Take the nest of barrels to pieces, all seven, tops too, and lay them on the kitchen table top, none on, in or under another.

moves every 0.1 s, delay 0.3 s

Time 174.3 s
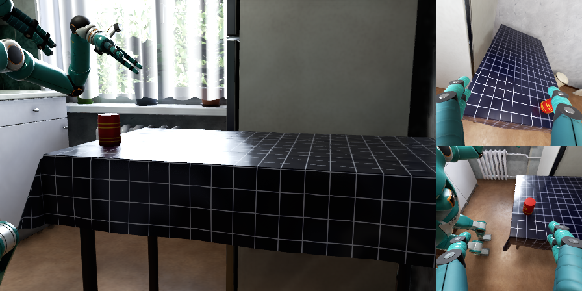C510 R390483470508568573599500489126t500425646i512574647m488574647e337493397 L421487595577555469482472406126t500575645i512426647m488426647e349508659

hold
R500501500 L500499500
Re498499500 L500496500e497492503
Re497497500 L500491500e495486504
Re495495500 L500488500e495483504
Re494495500 L500487500e495482503
R500502500e493494501 L500484500500500499500e494480503
Re492492501 L499481500e494478503
Re491491501 L499480500e495475502
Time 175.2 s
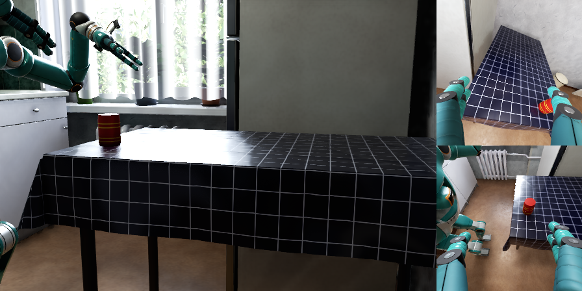C510 R390483470508568573599500489126t500425646i512574647m488574647e336492397 L421484595577555469482472406126t500575645i512426647m488426647e348502661

Re491490502 L500480500e495474502
Re490490502 L500480500e494474502
Re490489502 L500480500e494474502
R500500500e491489503 L500481500e494476502
Re492490503 L500484500e494478502
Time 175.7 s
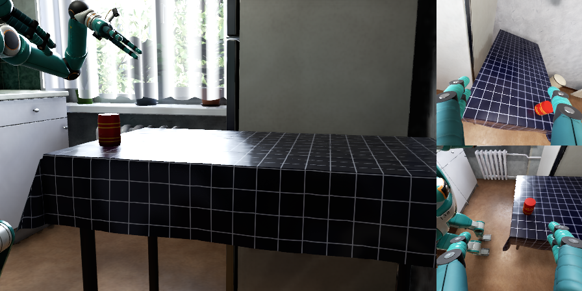C510 R390484470508567573599500489126t500425646i512574647m488574647e331487398 L421473595578555469482472406126t500575645i512426647m488426647e345489662

R500499500e493491503 L500487500e494480502
Re495493502 L500491500e495484502
R500498500e496495502 L501493500e496487502
Re498497501 L501498500500500501500e497491502
R500499500 Le499495501
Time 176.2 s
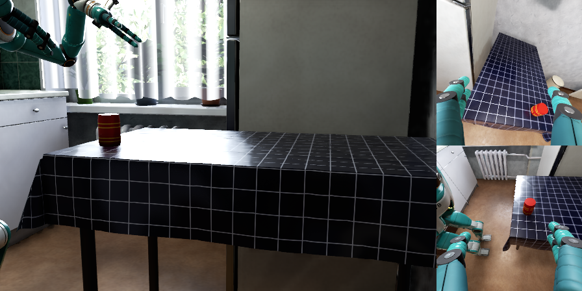C510 R390484469508568573599500489126t500425646i512574647m488574647e327482399 L421464595578555469482472406126t500575645i512426647m488426647e342477663

L500501500
hold
hold
hold
R502503504501501500500t500507500i500493500m500493500 L501504492501502500500t500492500i500508500m500508500
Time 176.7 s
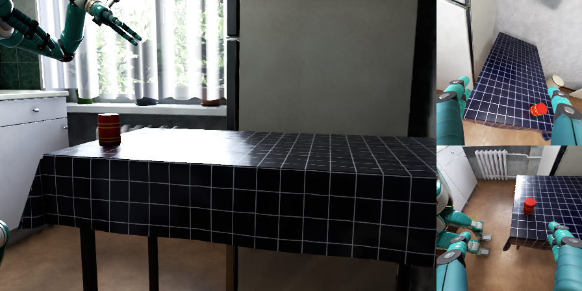C510 R390484469508568573599500489126t500425646i512574647m488574647e326480400 L421463595577556469483472406126t500575645i512426647m488426647e341473664

R505507509501502499500t500512500i500488500m500488500 L503510483503504501500t500488500i500512500m500512500
R508511513502503499500t500511500i500489500m500489500 L504516473505507501500t500489500i500511500m500511500
R511514517503505499500t500509499i500490499m500490499 L504521465506510502500t500491500i500511500m500511500
R513518521503506499500t500507500i500489500m500489500 L504524460507512502500t500493500i500511500m500511500
R515520523504507499500t500506500i500489500m500489500 L503525457508514502500t500494500i500511500m500511500e531502483
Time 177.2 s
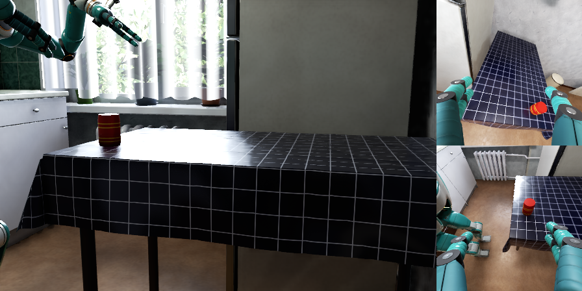C510 R391485471509567574599500488118t500431646i512567647m488567647e326482400 L422465592576557468480474406118t500568646i512433647m488433647e342471663

R515521524504508499500t500506500i500495500m500495500 L502526457508514503500t500494500i500504500m500504500e534511477
R515522525504508498500t500507500i500496500m500496500 L501527457508514503500t500494500i500504500m500504500
R515521524505508498500i500501500m500501500 L500526458509514503500t500495500i500499500m500499500
R514522524505508498500t500503501i500493500m500493500 L499527458509514503500i500507500m500507500
R515520524504508498500t500499500i500498500m500498500 L498527459509514503500t500500499i500503500m500503500
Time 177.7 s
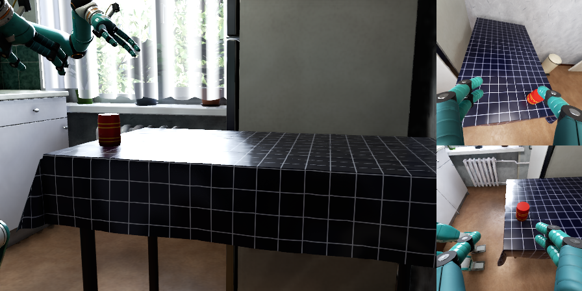C510 R398494481517563576598500478093t500443646i512552647m488552647e328490405 L423477573567564462462484409092t500557646i512448647m488448647e357470656

R515521525504508498500t500501500i500498500m500498500 L497528459509515503500t500499500i500500499m500500499
R514519523504507499500t500516499i500489500m500489500 L497528460508514503500t500486500i500509500m500509500
R512518521504507499500t500503500i500501500m500501500 L496529461508513503500t500498500i500499500m500499500
R511515518503506499500t500506500i500495500m500495500 L497528464507512502500t500493500i500506500m500506500
R509513516502504499500t500494500i500506500m500506500 L497526468506510502500t500505500i500496500m500496500
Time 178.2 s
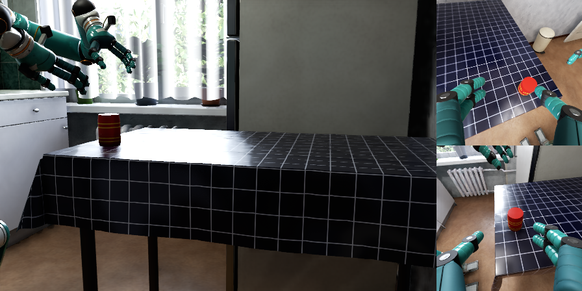C510 R407507497532555577593499462084t500447646i512548647m488548647e330501413 L423494548550575457438497422083t500552646i512452647m488452647e373477639

R508509513502503499500 L498521474505508502500
R507508510501503499500 L498517480504506501500
R504506508 L499512486502504500500
R502504505501501500500 L499508491501503500500
R502501502501501500500 L500504496
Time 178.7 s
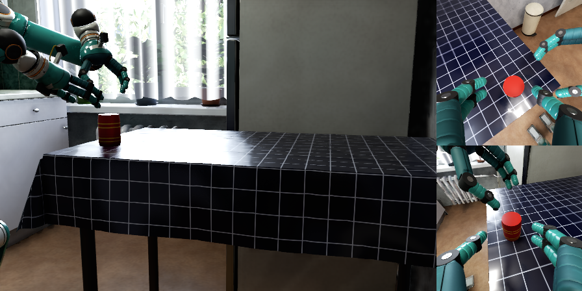C510 R413515506540551577589500454077t500452646i512547647m488547647e331508421 L421509530537583459423503436077t500548646i512453647m488453647e382482623

L500501499
R500499500
hold
R500502500 L500501500
R502509502 L501507500
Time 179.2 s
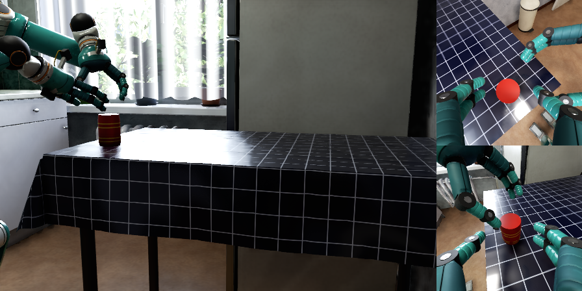C510 R415517509541550576588500452081t500451646i512549647m488549647e332510423 L421513525535584459420504440080t500549646i512452647m488452647e383484619

R504517505 L503515500
R506527510 L503522500500499500500
R508536513 L502526500e493516499
R510537515 L501525500e493515499
R510533517 L501520500e494510500
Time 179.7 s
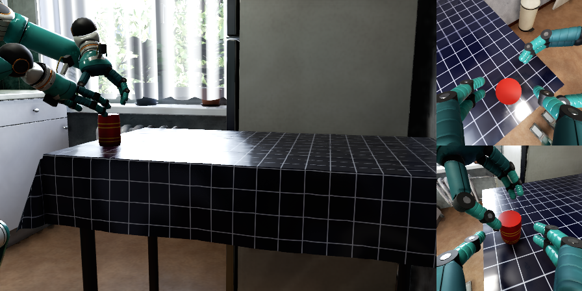C510 R416520510542550576588500452081t500451646i512549647m488549647e331511425 L421516525535584459420504440080t500549646i512452647m488452647e383485619

R510524517 L500513500e496506500
R509518516 L500510500
R507510513
R505504509 L500501500
R502502504
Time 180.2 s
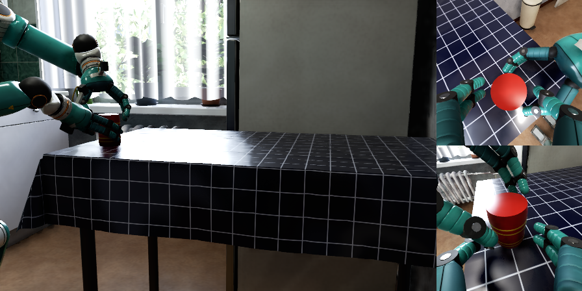C510 R421539519541550576588500452081t500451646i512549647m488549647e333517434 L422528525536584459421504439081t500549646i512452647m488452647e379491619

R501501501
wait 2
Rt500505500i500497500m500497500 Lt500495500i500504500m500504500
Rt500513500i500489500m500489500 Lt500487500i500512500m500512500
hold
Ri500489500m500489500 Li500512500m500512500
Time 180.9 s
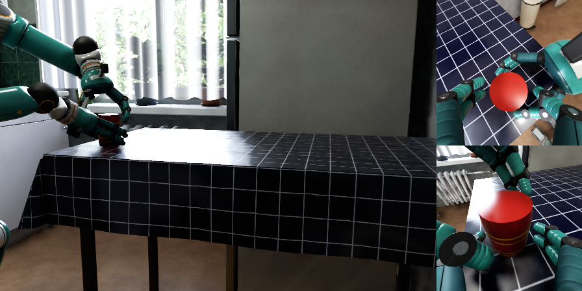C510 R423541522541550576588500452081t500451646i512549647m488549647e335518438 L422529525536584459421504439080t500549646i512452647m488452647e379492619

Rt500509500i500488500m500488500 Lt500491500i500511500m500511500
Rt500504499i500498499m500498499 Lt500494498i500505499m500505499
Rt500511497i500494498m500494498 Lt500486496i500508498m500510498
Rt500520494i500488497m500487497 Lt500478493i500514496m500516496
Rt500521494i500485497m500485497 Lt500477493i500516496m500517496
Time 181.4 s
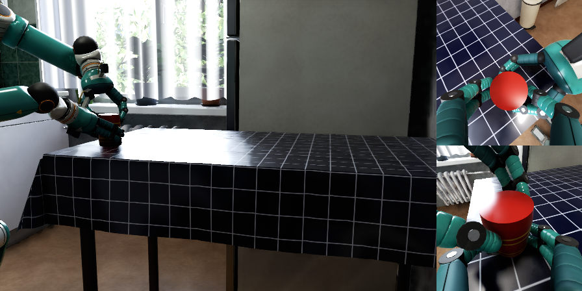C510 R423541522541550576588500452055t500463646i512535647m488536647e335518438 L422529525536584459421504439054t500537646i512466647m488465647e379492619

Rt500524493i500481496m500480496 Lt500476494i500518496m500520496
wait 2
L500499501
L500497501
L500496500
L500495500
L500495500
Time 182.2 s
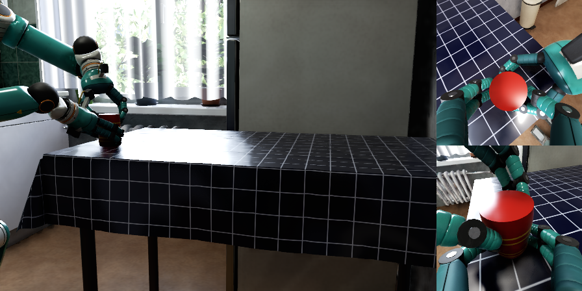C510 R423541522541550576588500452052t500466645i512535646m488536646e335518438 L422529525536584459421504439051t500534645i512467646m488465647e379492619

L500495500
hold
hold
hold
Rt500512498i500491499m500490499 L499489500t500480495i500515497m500516497
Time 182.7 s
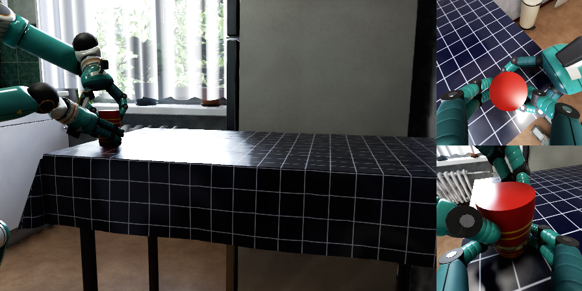C510 R423541522541550576588500452052t500466645i512535646m488536646e335518438 L422527525536584459421504439051t500534645i512467646m488465647e380491619

Rt500499500i500499500m500499500 L499478500t500483496i500513498m500514497
Rt500498500i500501500m500501500 L500473500t500485497i500511498m500513498
Rt500498500i500503500m500503500 L502475503t500486497i500510498m500512498
Rt500498500i500504500m500504500 L508482510t500487498
Rt500492500i500508500m500508500 L514493518t500488498i500509499m500511498
Rt500489500i500509500m500508500 L521503526500500501500
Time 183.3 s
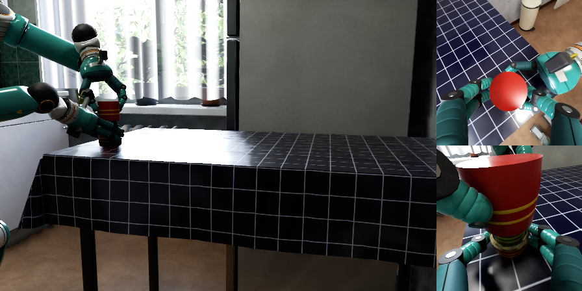C510 R423541522541550576588500452056t500463645i512536646m488537646e335518438 L422519525536584459421504439052t500535645i512466646m488465647e382487619

Rt500491500 L525512531t500488498i500508499m500510498
L524522529
L520530524t500489498
L514533517
L509532511m500509499
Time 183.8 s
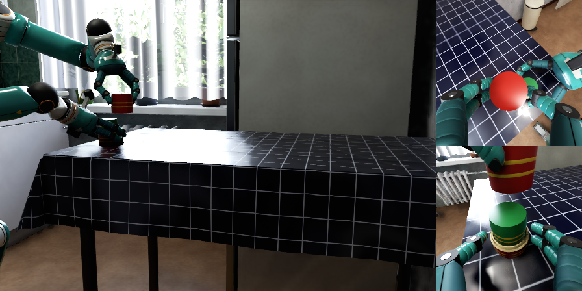C510 R423541522541550576588500452074t500454645i512545646m488545646e335518438 L431517536535584459421503439052t500535645i512466646m488465647e380483626

L504528506
L502523502i500507499
L500516500
L500510500
L500505500
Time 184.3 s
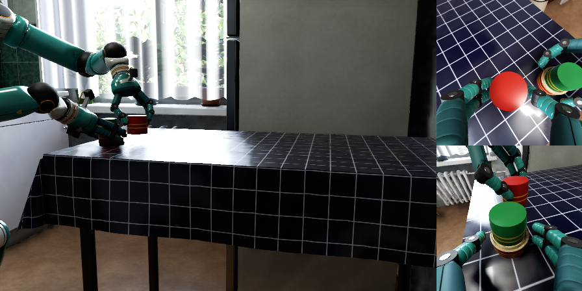C510 R423541522541550576588500452077t500452645i512546646m488546646e335518438 L437533545535584459421503439052t500535645i512466646m488465647e375488630

hold
hold
Lt500492499i500506499m500507499
Lt500497500i500502500m500502500
Lt500501500i500499500m500499500
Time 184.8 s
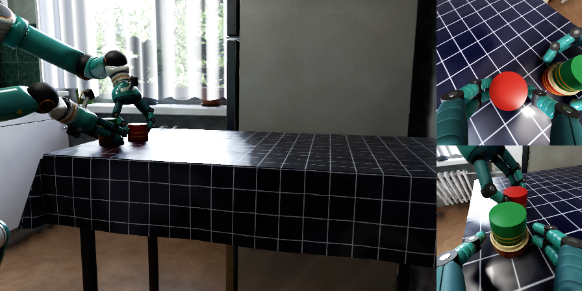C510 R423541522541550576588500452077t500452645i512546646m488546646e335518438 L437538545535584459421504439052t500535645i512466647m488465647e374491629

Lt500502500i500498500m500498500
Lt500503500i500497500m500497500
Lt500504500i500496500m500496500
Lt500506500i500494500m500495500
Lt500504500m500497500
Lm500498500
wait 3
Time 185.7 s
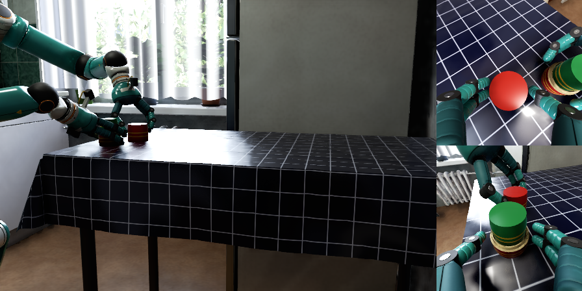C510 R423541522541550576588500452077t500452645i512546646m488546646e335518438 L437538545535584459421503439066t500542646i512460647m488459647e374491629

R498499496 L500490500
R495498491 L500480500
R493496484 L499473499
R493494478500500499500 L495472496
R497493472500501498500 L488475489501499499500
R503493466500503497500 L480480480501498499500e506500490
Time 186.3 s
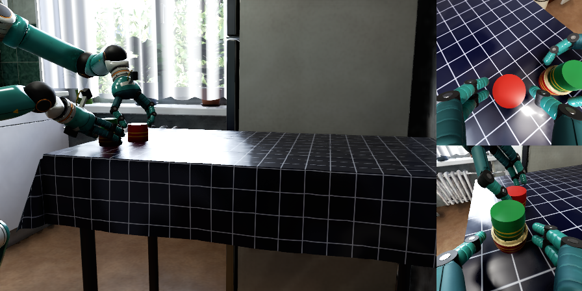C510 R422541520541550576588500452077t500452645i512546646m488546646e334518437 L437534545535584459421504439067t500542646i512458647m488458647e375489630

R514493462500504497500 L475487474
R522494461500504496500 L474491472500499500500
R529496465499505496500 L477495476500499499500
R534497468499505496500 L481498480500499500500
R535498474500504496500 L487499486500499500500
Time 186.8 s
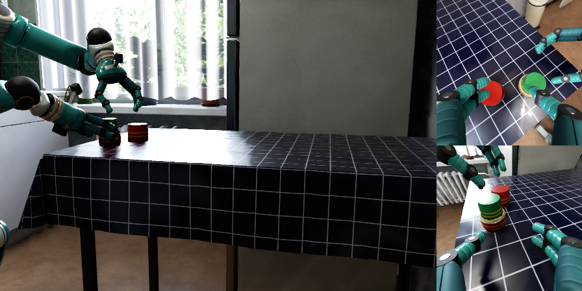C510 R424537502547548574585496448077t500452645i512546646m488546646e329515428 L428521536537584461422505438067t500542646i512458647m488458647e378486626

R532500480500504496500 L492500491
R528501487500504497500 L495500496
R523502493499503498500
R517503498
R510503501500501499500
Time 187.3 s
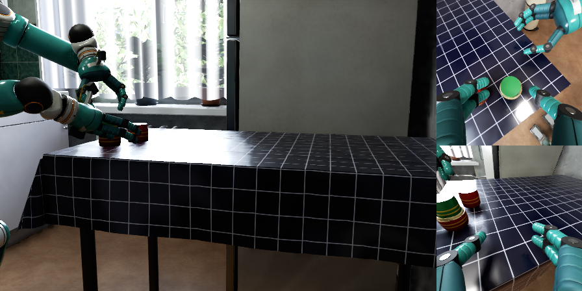C510 R442535487556544570581490442077t500452645i512546646m488546646e335512429 L420521527538584461423506436067t500542646i512458647m488458647e381489620

R505502501
hold
R500500500
hold
L501502499
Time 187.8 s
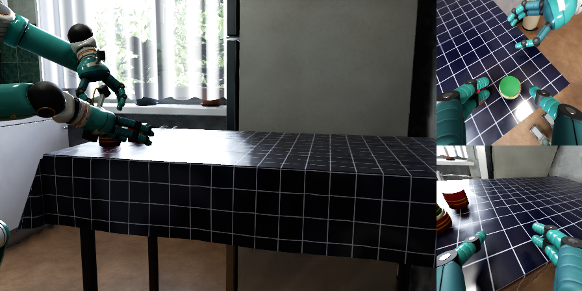C510 R449536486558543569579488440077t500452645i512546646m488546646e341511433 L420520527538584461423505436067t500542646i512458647m488458647e381489620

L503508496
L504515494
L504520495
L502522497
L501518498
L500511499
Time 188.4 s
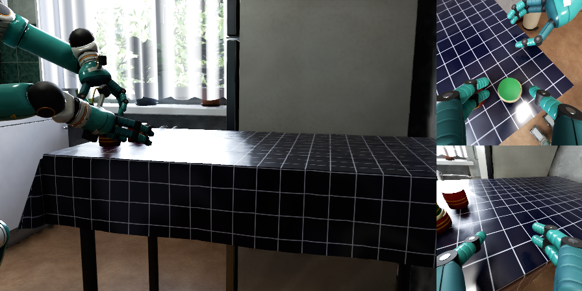C510 R449537486558543569579488440077t500452645i512546646m488546646e341511433 L421525526538584461423505436067t500542646i512458647m488458647e380490618

L500505500
hold
hold
L500500500
Lt500496500i500504500m500504500
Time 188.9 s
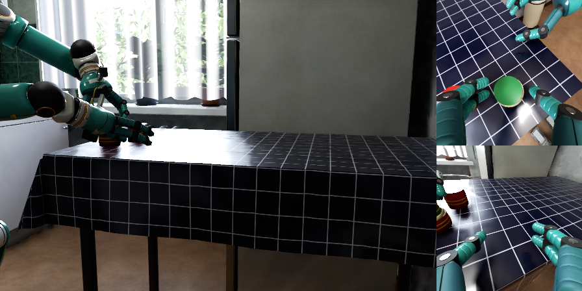C510 R449537486558543569579488440077t500452645i512546646m488546646e341511433 L422532525538584461423505436067t500542646i512458647m488458647e379494618

Lt500488500i500512500m500512500
Lt500488500i500512500m500512500
Lt500488500i500512500m500512500
hold
Lt500494498i500505499m500505499
Lt500486495i500509497m500511497
Lt500478492i500515495m500517495
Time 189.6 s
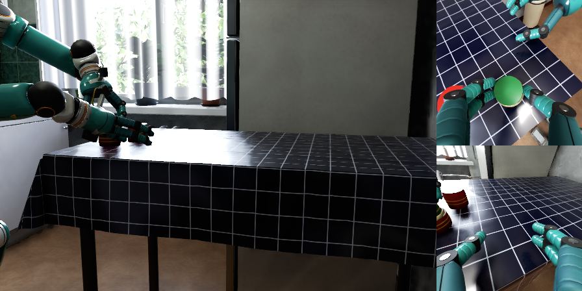C510 R449537486558543569579488440077t500452645i512546646m488546646e341511433 L422532525538584461423505436042t500530646i512471647m488470647e379494618

Lt500478493i500515496m500517495
L500500500t500477493i500516496m500519495
hold
hold
Rt500506500i500495500m500495500 L500494500
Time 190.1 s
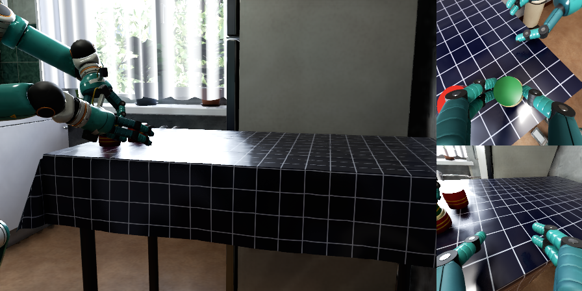C510 R449537486558543569579488440077t500452645i512546646m488546646e341511433 L422532525538584461423505436038t500527645i512473646m488471646e379494618

L500487500
Ri500495500m500495500 L500478500
Rt500504500i500497500m500497500 L500472500
Rt500512499i500491500m500490500 L501472499
Rt500504500i500496500m500496500 L503476497501501500500
Rt500498500i500501500m500501500 L511484490501502501500
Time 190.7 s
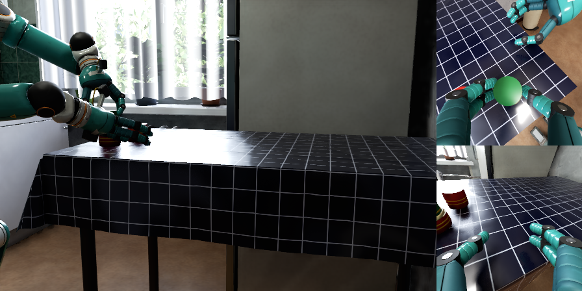C510 R449537486558543569579488440068t500457645i512542646m488542646e341511433 L422526525538584461423505436038t500527645i512473646m488471647e380491617

Ri500503500 L521492483500502501500
Ri500503500 L530498476500503501500e510496472
L535501472501504500500e511495465
L536505470501504500500
L536509471501504500500
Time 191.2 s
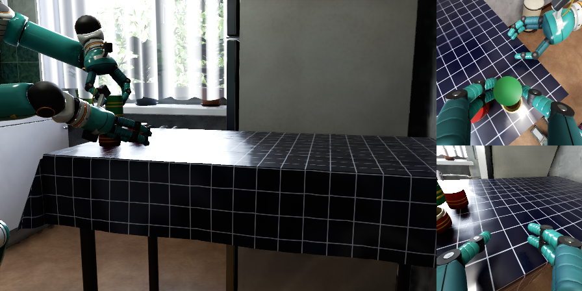C510 R449537486558543569579488440062t500460645i512539646m488539646e341511433 L429516520536585461421505438038t500527645i512473646m488471647e385485612

L533513474501504500500
R501501501 L529517476501504500500
R505505507 L523521481500503500500
R510509513 L517522487500502500500
R514510519 L511521493
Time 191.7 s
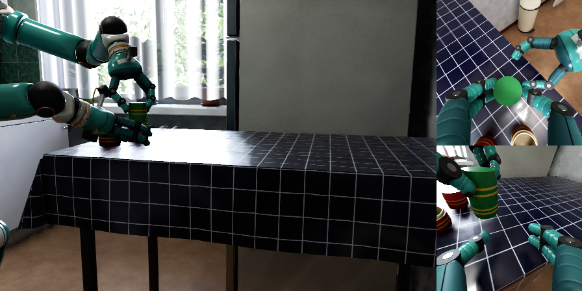C510 R449537486558543569579488440064t500459645i512540646m488540646e341511433 L447519506533586460417505444038t500527645i512473646m488471647e390481592

R515508520 L505518496500501499500
R511506515 L501515498
R507503510 L500510500
R504501505 L500505500500500500500
hold
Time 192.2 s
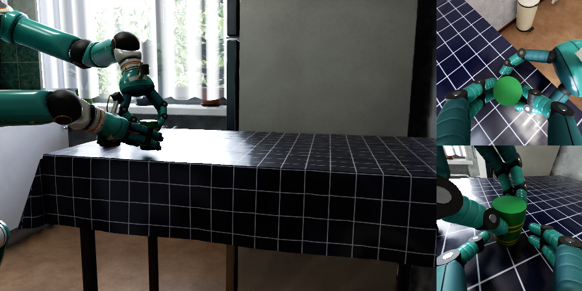C510 R455541495558543569579488440064t500459645i512540646m488540646e346511441 L455531499531586459415505448038t500527645i512473646m488471647e390481580

R500501500
hold
hold
R497500499
R495500498
hold
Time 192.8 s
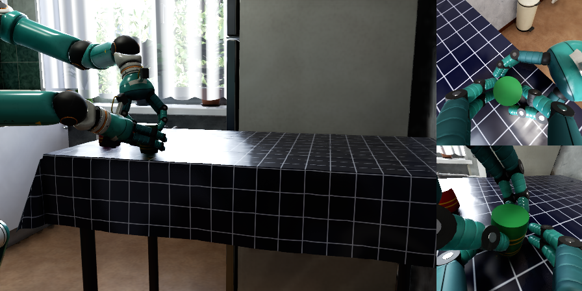C510 R456542497558543569579488440064t500459645i512540646m488540646e348510443 L455533499531586459415506448038t500527645i512473646m488471647e389482580

hold
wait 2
Rt500509500m500491500
R500500500t500514500m500488502
Rm500479496
Rm500479495
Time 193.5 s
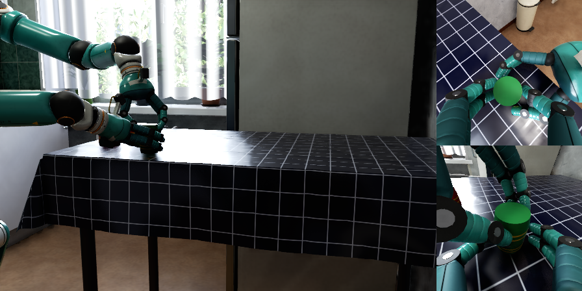C510 R455542496558543569579488440064t500459645i512540646m488540646e347511442 L455533499531586459415506448038t500527645i512473646m488471647e389482580

Rt500504500m500480494
Rt500506500m500480494
Rt500509499
Rt500513498
R499500501t500516497m500481494
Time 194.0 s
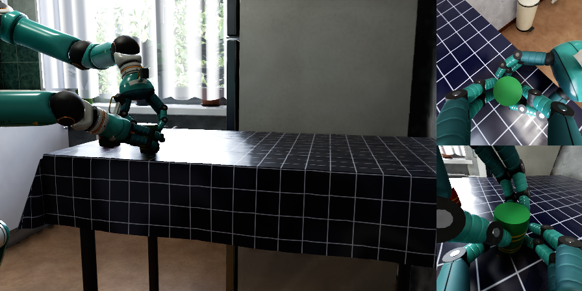C510 R455542496559543569579488440047t500470646i512540646m488527646e347511442 L455533499531586459415506448038t500527645i512473646m488471647e389482580

Rt500519495
Rt500520494
hold
hold
L500500500
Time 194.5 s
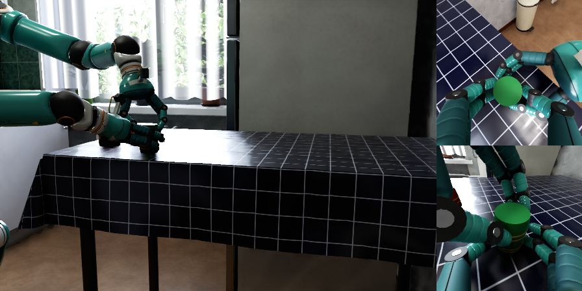C510 R455542496558543569579488440045t500471646i512540646m488528646e347511442 L455533499531586459415506448038t500527645i512473646m488471647e389482580

R501501499 L500499500
L500498500
L500496500
L500494500m500520494
L500493500
L500497501
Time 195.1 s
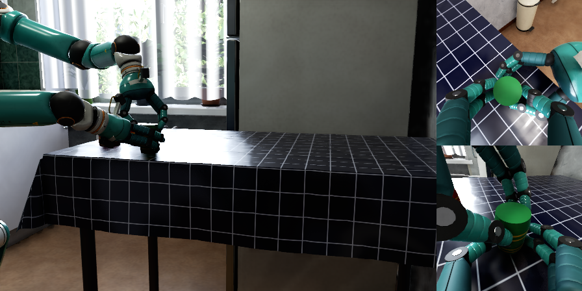C510 R455542496558543569579488440045t500472646i512540646m488529646e347511442 L455532499531586459415506448038t500527645i512473646m488471647e390482579

hold
L500500500
hold
Rt500500499m500483496 L500498500t500481493i500515496m500518495
Rt500500499m500494499 L500490500t500484495i500513497m500515496
Rt500499500i500501500m500501500 L500482500t500486496i500511498m500514497
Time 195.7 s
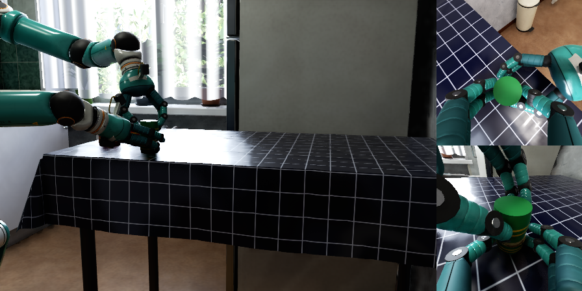C510 R455542496558543569579488440045t500473646i512540646m488529646e347511442 L455530499531586459415506448038t500527645i512473646m488471647e390481580

Rt500501500i500503500m500504500 L500478501t500487497i500510498m500512497
Rt500499500i500504500m500505500 L501480504t500488497i500509498
Rt500497500i500505500m500505500 L502485512t500489497i500508498
Rt500488499i500507500m500509500 L504492523t500489497m500511497e501502518
Ri500504500 L505499532500501500500t500490497i500507498
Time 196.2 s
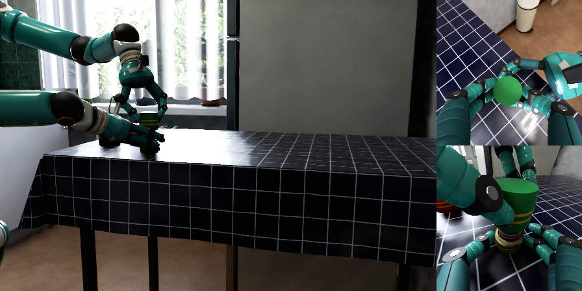C510 R455542496558543569579488440048t500469646i512540646m488529646e347511442 L455525499531586459415506447038t500528645i512472646m488471647e391478581

Rt500493500i500501500 L507503539m500510497
Ri500496500 L507508542i500506499
Ri500494500 L507513542m500509498
Ri500494500 L506519537500501501500
L505523530
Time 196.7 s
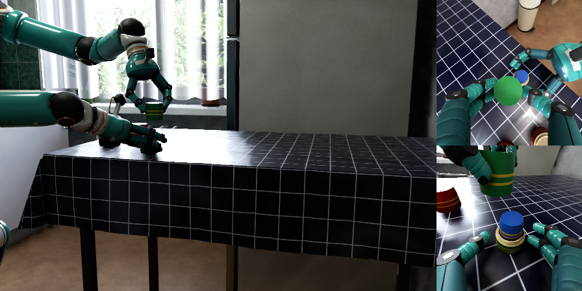C510 R455542496558543569579488440066t500459645i512547647m488538646e347511442 L457520511531586459415506448039t500529645i512473646m488472646e391479592

L504526523500501500500
L503526515
L502523508
L500519503
L500514501
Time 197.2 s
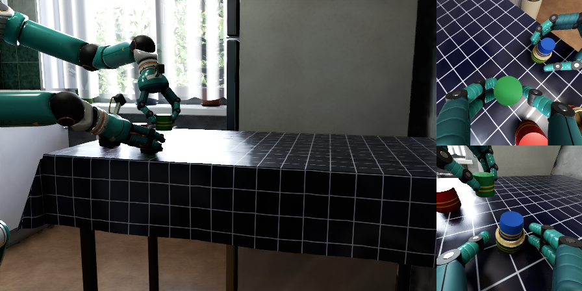C510 R455542496558543569579488440064t500459646i512541647m488540646e347511442 L460531531530586459414505449039t500528645i512472646m488471646e388483605

L500510501
L500505500
hold
hold
Lt500495499i500503499m500505499
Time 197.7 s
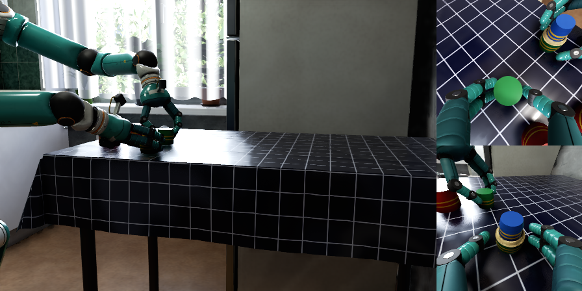C510 R455542496558543569579488440064t500459646i512541647m488540646e347511442 L460540534530586459414505450039t500528645i512473646m488471646e386487605

Lt500501500i500501500m500501500
Lt500502500i500498500m500499500
Lt500503500i500497500m500497500
Lt500503500i500496500m500496500
Lt500506500i500494500m500494500
L500499500t500505500m500496500
Lm500498500
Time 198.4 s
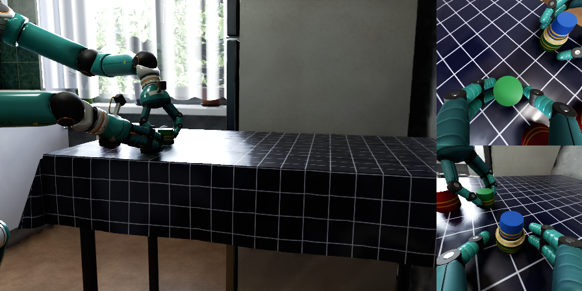C510 R455542496558543569579488440064t500459646i512541647m488540646e347511442 L460540534530586459414506450043t500531645i512471646m488470646e386487605

hold
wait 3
R497499496 L500491500
R492497491 L500482500
R485495485 L499476498
R478493481501501499500 L498476495500499500500e503494500
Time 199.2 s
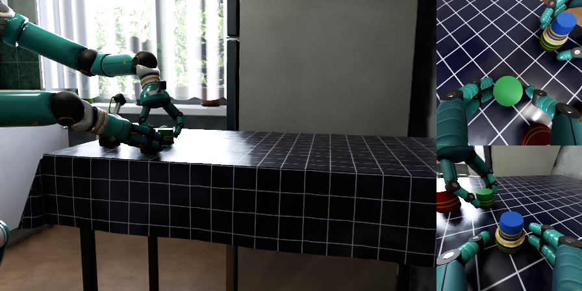C510 R455542496558543569579488440064t500459646i512541647m488540646e347511442 L460540534530586459414506449054t500536645i512465646m488465646e386487605

R468491481501501498500 L497478485
R459491484502501497500e458509471 L494484473500498499500
R455492491503501496500 L492489463500497499500
R454495498503501496500 L490493458499496499500
R462498505502501497500 L490495459499496499500
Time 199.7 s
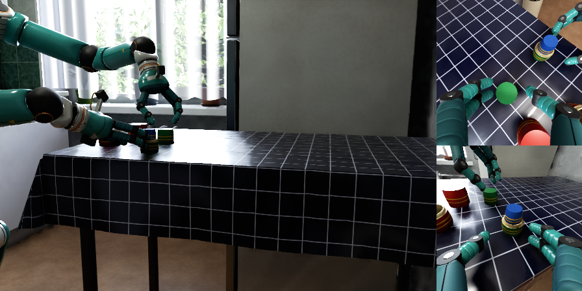C510 R447539489560542568578488439064t500459646i512541647m488540646e336514432 L460530532530586459414506449054t500536645i512465646m488465646e388483605

R471500509501501498500 L491496462500497499500
R484502510 L493499469500498499500
R494503509501500499500 L495500476500498499500
R499502506 L497500483
L497499489
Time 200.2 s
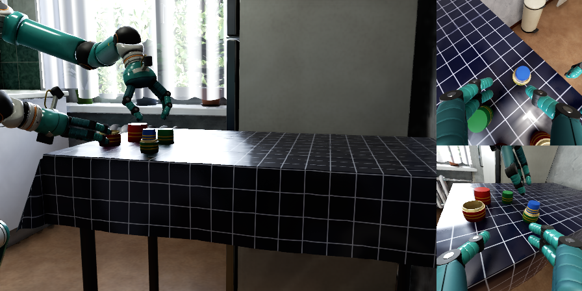C510 R425536487564536568576485437064t500459646i512541647m488540646e315519424 L456525511534585460418507444054t500536645i512465646m488465646e390482591

L498500495
hold
hold
L502507496
L503514492
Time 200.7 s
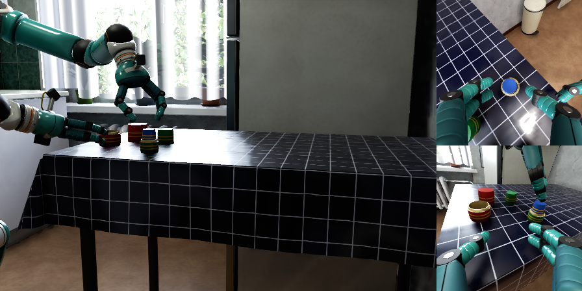C510 R422537490564535568576485436064t500459646i512541647m488540646e314520425 L453525501536585461419508442054t500536645i512465646m488465646e390481584

L503518492
L502519496
L500516498
L500511500
hold
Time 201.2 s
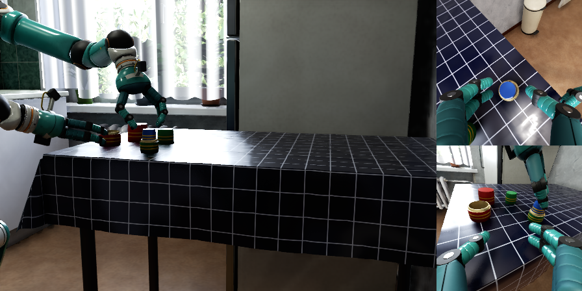C510 R422537490564535568576485436064t500459646i512541647m488540646e314520425 L455529499536585461419508442054t500536645i512465646m488465646e390482581

L500502500
hold
hold
L501500501
L502500503
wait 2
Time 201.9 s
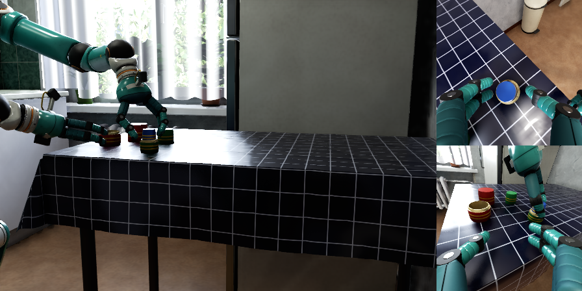C510 R422537490564535568576485436064t500459646i512541647m488540646e314520425 L455535498536585461419508442054t500536645i512465646m488465646e389484580

hold
Lt500492500i500508500m500508500
Lt500488500i500512500m500512500
Lt500488500i500512500m500512500
Lt500488500i500512500m500512500
Lt500498500i500502500m500502500
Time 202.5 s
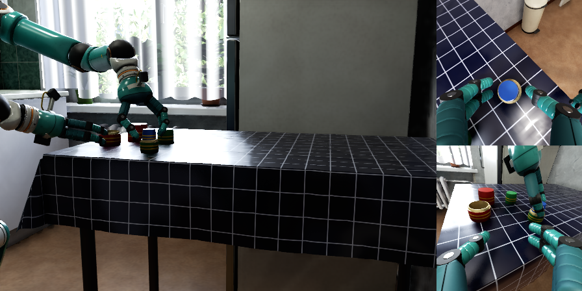C510 R422537490564535568576485436064t500459646i512541647m488540646e314520425 L455535499536585461419508442052t500535645i512466646m488466646e389484580

Lt500491497i500506498m500506498
Lt500483493i500511496m500513495
Lt500479491i500515494m500517494
Lt500483493i500512496m500515495
Lt500486495i500510497m500513496
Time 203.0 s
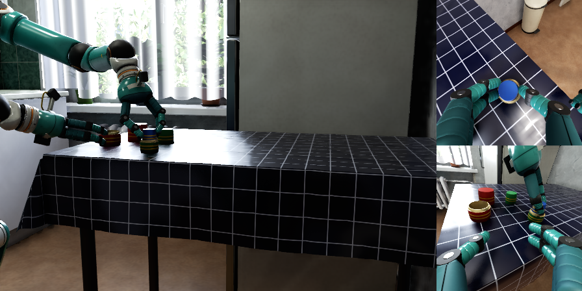C510 R422537490564535568576485436064t500459646i512541647m488540646e314520425 L455535499536585461419508442028t500523645i512478646m488477647e389484580

hold
hold
Rt500505500i500495500m500495500 L500495500
L500489500
Ri500495500 L500481500e502495501
Rt500504499m500497500 L500477500
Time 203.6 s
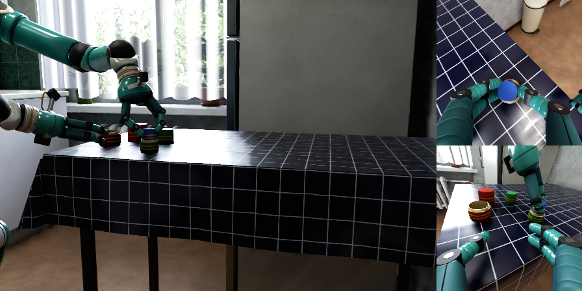C510 R422537490564535568576485436064t500459646i512541647m488540646e314520425 L455535499536585461419508442025t500521644i512480646m488478646e389484580

Rt500511498i500492499m500492499 L498476500
Rt500501500i500499500m500499500 L495479501
Rt500498500 L487485502500499501500
L478493504
L469501506501499501500
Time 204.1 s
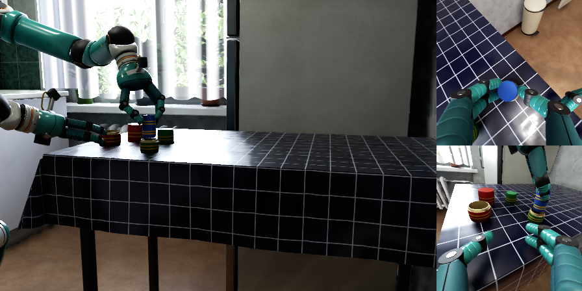C510 R422537490564535568576485436053t500465645i512535647m488535646e314520425 L455526499536585461419508442025t500521645i512480646m488478646e390481581

Rm500501500 L465506506501498501500
L466511505t500485495i500511497m500514496
R501501501 L471516504501499500500t500486495i500510497e492517510
R507505507 L479520503501499501500
R513509513 L486521501501499501500m500513496
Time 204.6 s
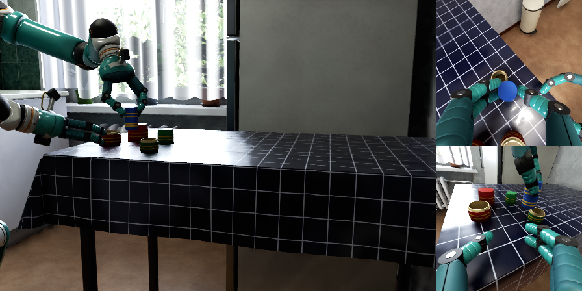C510 R422537490564535568576485436052t500465645i512534647m488534646e314520425 L441522501536585462420507440025t500521645i512480646m488478646e390483589

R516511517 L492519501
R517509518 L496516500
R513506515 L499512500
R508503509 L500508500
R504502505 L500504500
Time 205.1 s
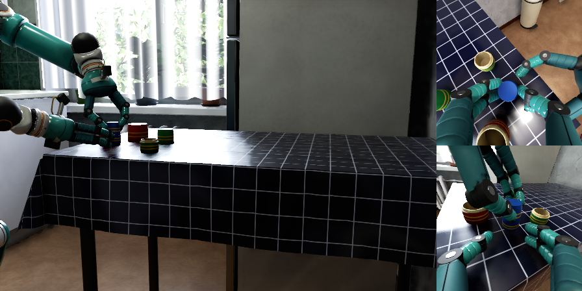C510 R427540495564535568576485437053t500464645i512534647m488534646e318521430 L431532503536586464421508439025t500521645i512480646m488478646e386491593

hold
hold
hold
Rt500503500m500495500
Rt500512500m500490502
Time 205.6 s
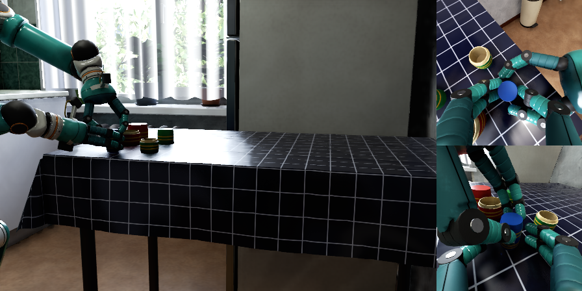C510 R431542500564535568576485436053t500464645i512534647m488534646e323522434 L430536502536586464421507439025t500521645i512480646m488478646e385492593

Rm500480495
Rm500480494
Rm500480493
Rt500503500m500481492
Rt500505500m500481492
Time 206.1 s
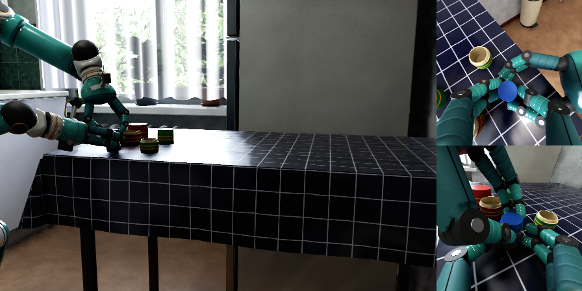C510 R431542500564535568576485436037t500474645i512534647m488522645e323522434 L430536503536586464421507439025t500521645i512480646m488478646e385492593

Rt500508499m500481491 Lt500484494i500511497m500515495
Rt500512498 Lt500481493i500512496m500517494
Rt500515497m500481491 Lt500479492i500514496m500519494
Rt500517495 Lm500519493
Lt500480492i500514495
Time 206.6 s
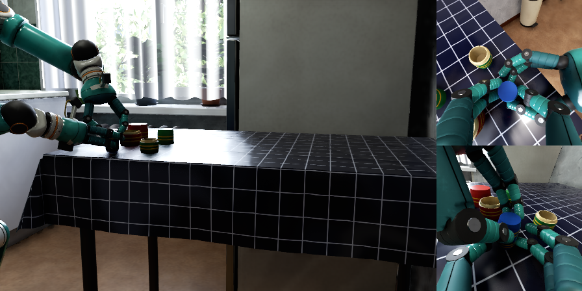C510 R431542499564535568576485436036t500472646i512534647m488516643e323522434 L430536503536586464421507439025t500521645i512480646m488478646e385492593

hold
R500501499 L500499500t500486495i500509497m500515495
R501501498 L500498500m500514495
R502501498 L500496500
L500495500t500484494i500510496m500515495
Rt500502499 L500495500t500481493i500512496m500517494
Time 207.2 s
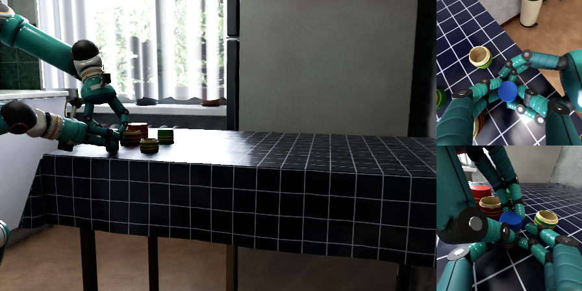C510 R431542499564535568576485437034t500474646i512534647m488517643e323522434 L430536503536586464421507439025t500521645i512481646m488478646e385492593

Rt500504498 L500496500t500486495i500509497m500514496
Rt500506497 L500497500
Rt500513495
Rt500520494
Rt500525492
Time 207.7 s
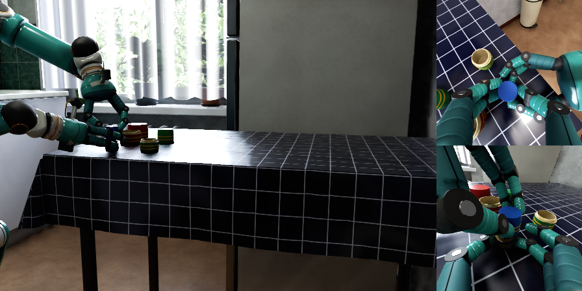C510 R431542499564535568576485436037t500470647i512534647m488513642e323522434 L431533503536586464421507439025t500521645i512480646m488478646e386491593

Rt500520495m500488495 L500498500t500487496i500508498m500513496
Rt500505499m500494498 L500489500t500489496i500506498m500511496
Rt500495500i500501500m500497499 L501480501t500491497i500505498m500510497
Rt500494500i500503500m500498499 L506481507t500492498i500504499m500509498
Rt500494500i500504500m500500499 L512489515t500493498m500508498
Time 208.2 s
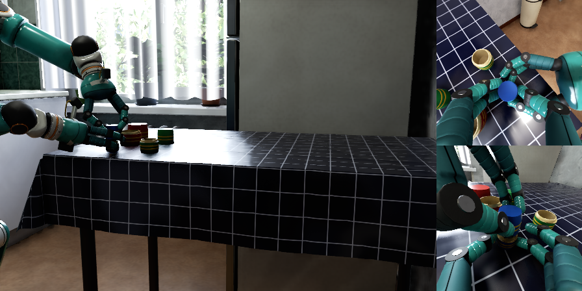C510 R431542499564535568576485436034t500474645i512534647m488517643e323522434 L430533503536586464421507439025t500522645i512480646m488478646e386491593

Rt500495500i500504500m500502500 L519499524i500503499
Ri500501500m500502500 L524508530t500493498
Rt500498500i500498500m500511502 L523519528m500507498
Ri500496500m500513503 L518526522t500494498
Rm500513504 L511527514e493513505
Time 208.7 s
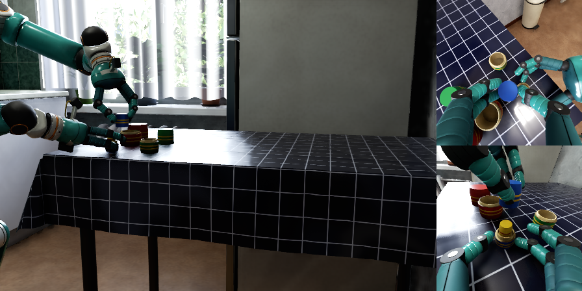C510 R431543499564535568576485436044t500466646i512538646m488517642e323522434 L437527511536586464421507439026t500522645i512480646m488478646e388487598

Rm500509503 L505524507i500503499
L501520502
Rt500501500m500503500 L501511500
Rm500502500 L500506500
hold
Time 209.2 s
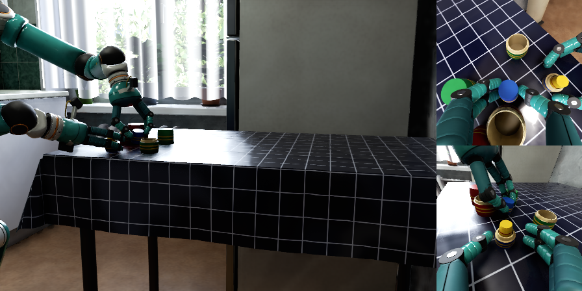C510 R431543499564535568576485436051t500465646i512535647m488531646e323522434 L444540519536586464421507439027t500523645i512479646m488478646e384491603

hold
Lt500491498m500508498
Lt500493498m500506498
Lt500498500i500501500m500502500
Lt500501500i500499500m500499500
Lt500503500i500498500m500498500
Lt500504500i500496500m500497500
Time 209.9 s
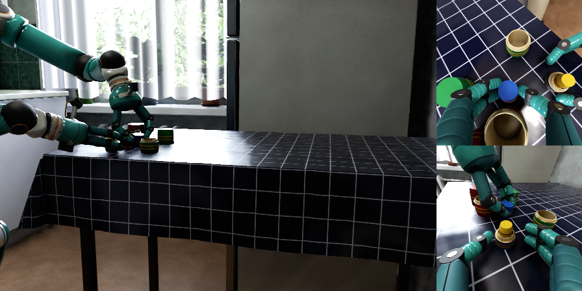C510 R431542499564535568576485436051t500465646i512534647m488533647e323522434 L444541519536586464421508439026t500522645i512480646m488478646e384492603

Lt500504500i500495500m500496500
Lt500504500i500494500m500496500
Lt500503500
hold
hold
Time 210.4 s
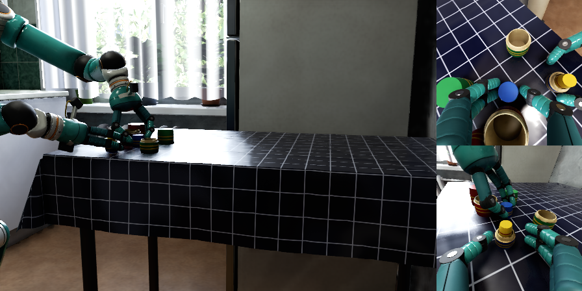C510 R431542499564535568576485436051t500465646i512534647m488534647e323522434 L444542519536586464421507439034t500527646i512476646m488474647e384492603

hold
Li500499501
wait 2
R497499496 L500492500
R493497492 L500484500
R488493487500500501500 L498478498501499501500
R484489483500500502500 L495477496503498503500
R480482478499501505500 L489480489506497505500
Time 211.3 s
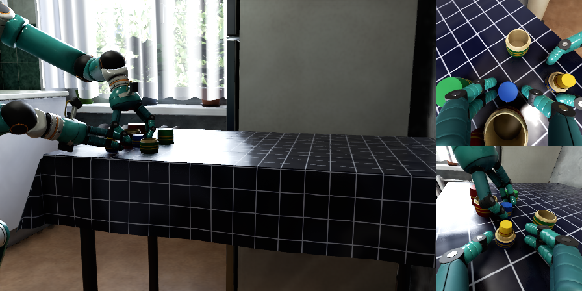C510 R431542498564535568576485436051t500465646i512534647m488534647e323522433 L444540519536586464421507439041t500529646i512471647m488472647e384492603

R477477476497502508500 L482487481508496507500
R475471474497503509500 L477491477510496508500
R474468473497502510500 L476494477511496509500
R476469476497502511500 L480496480509496508500
R479471479497502510500 L483499484507496506500
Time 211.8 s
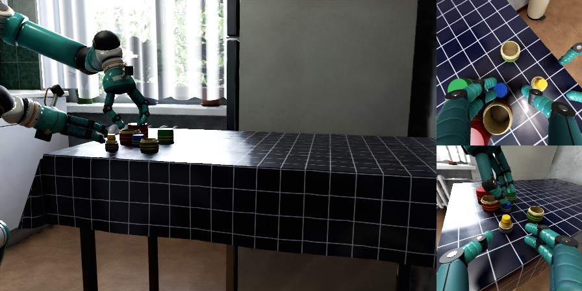C510 R421535488563541566575489435051t500465646i512534647m488534647e315517423 L439530515531591472423507436041t500529646i512471647m488472647e388485597

R483475483497501508500 L488500489504498503500
R488481488498501506500 L493499493
R493487494499501504500 L496500497501500501500
R498493497
L500500500500500500500
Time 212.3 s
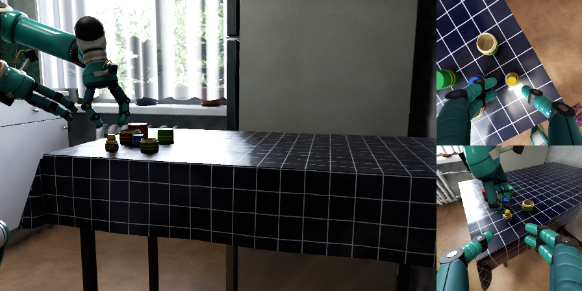C510 R409519475557556560573498432051t500465646i512534647m488534647e310505409 L429529505521597488427507432041t500529646i512471647m488472647e390481581

hold
hold
hold
L504506497t500497499i500503499m500502499
L507512495t500490497i500508498m500507498
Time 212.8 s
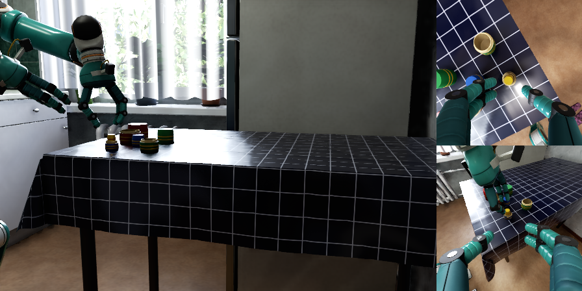C510 R407515473556558559573500431051t500465646i512534647m488534647e310503407 L428528504521597489427507432041t500529646i512471647m488472647e390481580

R500500500 L505516495t500496499i500504499m500503500
L503517497t500490497i500508498m500508498
L501515499t500504502i500498501m500498501
L500510500m500498501
L500505500
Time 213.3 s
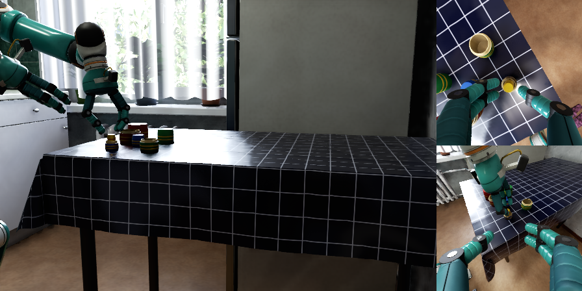C510 R407515473556558559573500431051t500465646i512534647m488534647e310503407 L430533503520597488427507432030t500523644i512476646m488476645e389482577

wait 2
Lt500495500i500504500m500504500
Li500505500m500505500
Lt500495500
Lt500495500i500505500m500505500
Lt500495500i500505500m500505500
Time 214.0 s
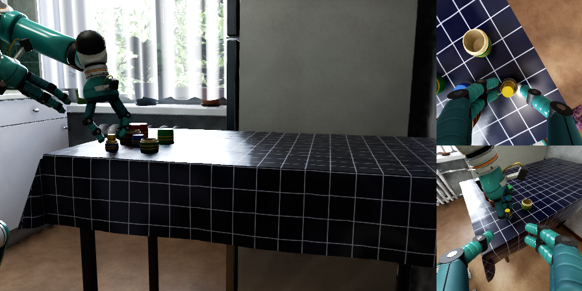C510 R407515474556558559573500431051t500465646i512534647m488534647e310503407 L430538503521597488427507432034t500526646i512475647m488475646e389483577

Lt500495500i500505500
Lt500495500i500505500m500505500
Lt500495500i500505500m500505500
Lt500499500i500505500m500501500
Li500505500
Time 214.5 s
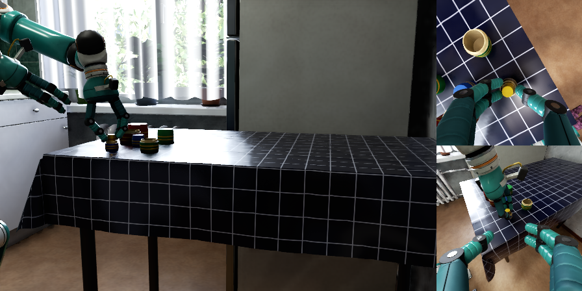C510 R407515474556558559573500431051t500465646i512534647m488534647e310503407 L430538503521597488427507432018t500518646i512482647m488483646e389483577

Lt500494498i500502499m500505499
Lt500489495i500504497m500508497
Lm500508497
Lt500490496i500505498m500509497
hold
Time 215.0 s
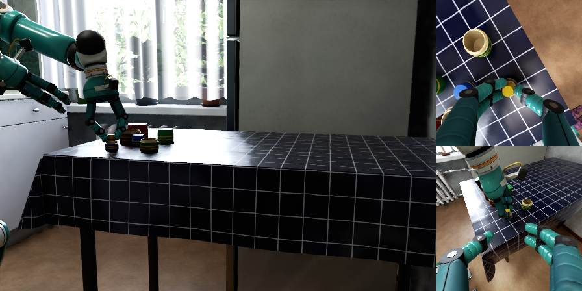C510 R407515474556558559573500431051t500465646i512534647m488534647e310503407 L430538503521597488427507432013t500516646i512488647m488484647e389483577

Lm500510497
Li500506498
L500499500
L500494500
L500487500e501498500
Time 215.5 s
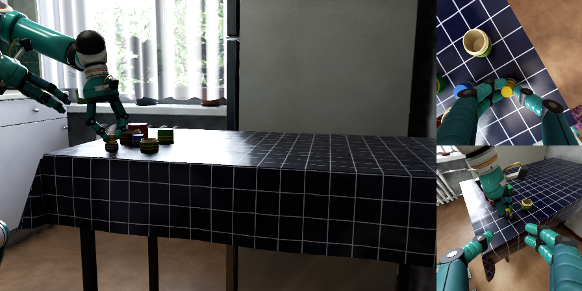C510 R407515474556558559573500431051t500465646i512534647m488534647e310503407 L430538503521597488427507432011t500514645i512487646m488484647e389483577

L500480500
L498476500
L493478501
L485488503
L474498504
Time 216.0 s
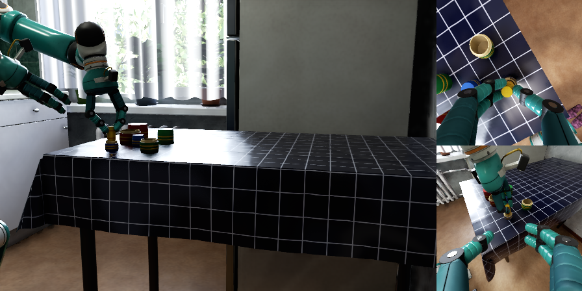C510 R407515474556558559573500431051t500465646i512534647m488534647e310503407 L430531503521597488427507432011t500514645i512488646m488484647e389482577

L468506504
L472515504
L479520502t500491497i500505498
L487522501501500501500m500510496
L494520500
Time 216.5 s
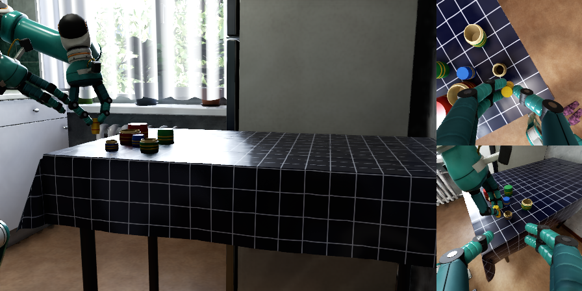C510 R407515474556558559573500431051t500465646i512534647m488534647e310503407 L418528504521597488427508432011t500514645i512488646m488484647e390483581

L498514500
L499510500e496508500
hold
hold
hold
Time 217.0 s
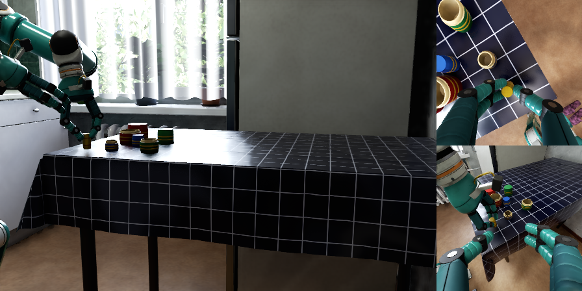C510 R407515473556558559573500431051t500465646i512534647m488534647e310503407 L413538505520597489427508432011t500514645i512488646m488484647e387488583

Lt500493497i500503499m500507497
Lt500498499i500501500m500502499
Lt500501500i500499500m500499500
Lt500502500i500498500m500498500
Lt500503500i500496500m500497500
Lt500504500i500495500m500496500
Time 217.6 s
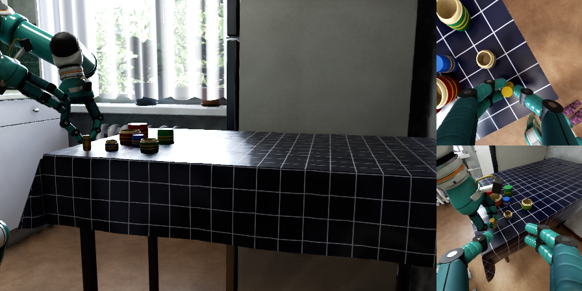C510 R407515474556558559573500431051t500465646i512534647m488534647e310503407 L413539505520597489427507432011t500515645i512488646m488484647e386490583

Lt500510500i500490500m500491500
Lt500508500m500494500
hold
hold
L500499500
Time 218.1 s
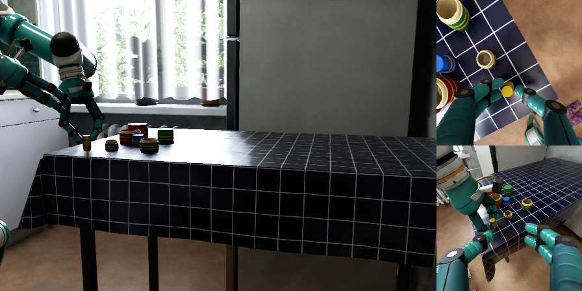C510 R407515474556558559573500431051t500465646i512534647m488534647e310503407 L413539505520597489427508432020t500519646i512483646m488480647e386490583

L500492500
L500482500499499500500
L498470501497497498500
L495463503495494496500
L488463507493491495500
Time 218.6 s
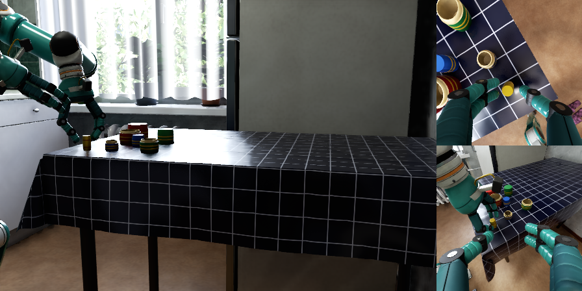C510 R407515474556558559573500431051t500465646i512534647m488534647e310503407 L413537505520597489427508432033t500526646i512476646m488475647e387489583

L482466511492489494500e503494517
L477474514492488494500e503493519
L475479515492489494500e504490519
L476486514493491495500e504489516
L480491511495493496500e504488512
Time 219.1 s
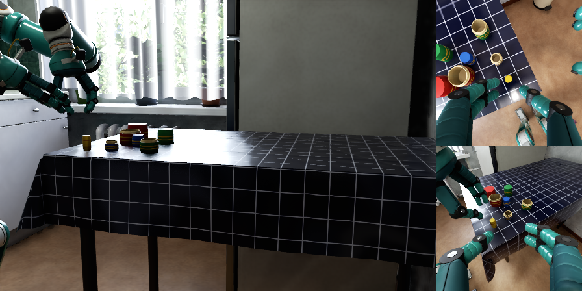C510 R407515473556558559573500431051t500465646i512534647m488534647e310503407 L409521507528595483435506424033t500526646i512476646m488475647e389485589

L486495508497496498500e503489508
L491497505498498499500e502492505
L495499503e501496502
Le501498500
hold
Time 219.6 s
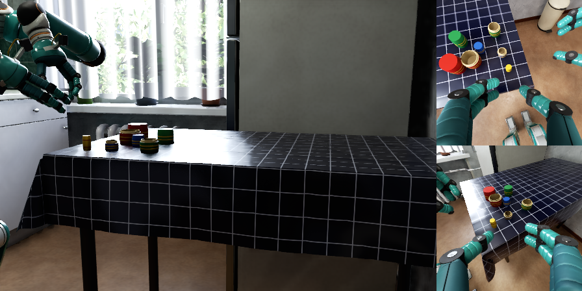C510 R407515474556558559573500431051t500465646i512534647m488534647e310503407 L397512514541588477450501414033t500526646i512476646m488475647e391479596

hold
hold
hold
hold
hold
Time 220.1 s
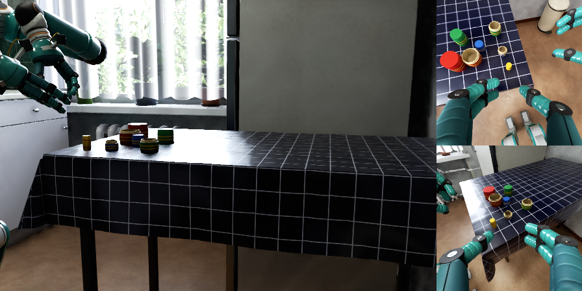C510 R407515474556558559573500431051t500465646i512534647m488534647e310503407 L395511515541588477450500413033t500526646i512476646m488475647e391478597

hold
hold
hold
hold
hold
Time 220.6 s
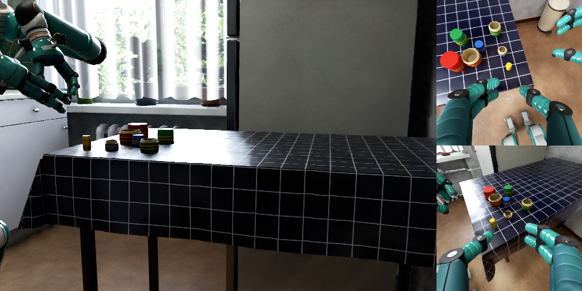C510 R407515474556558559573500431051t500465646i512534647m488534647e310503407 L396511515541588477450500413033t500526646i512476646m488475647e391478597

done
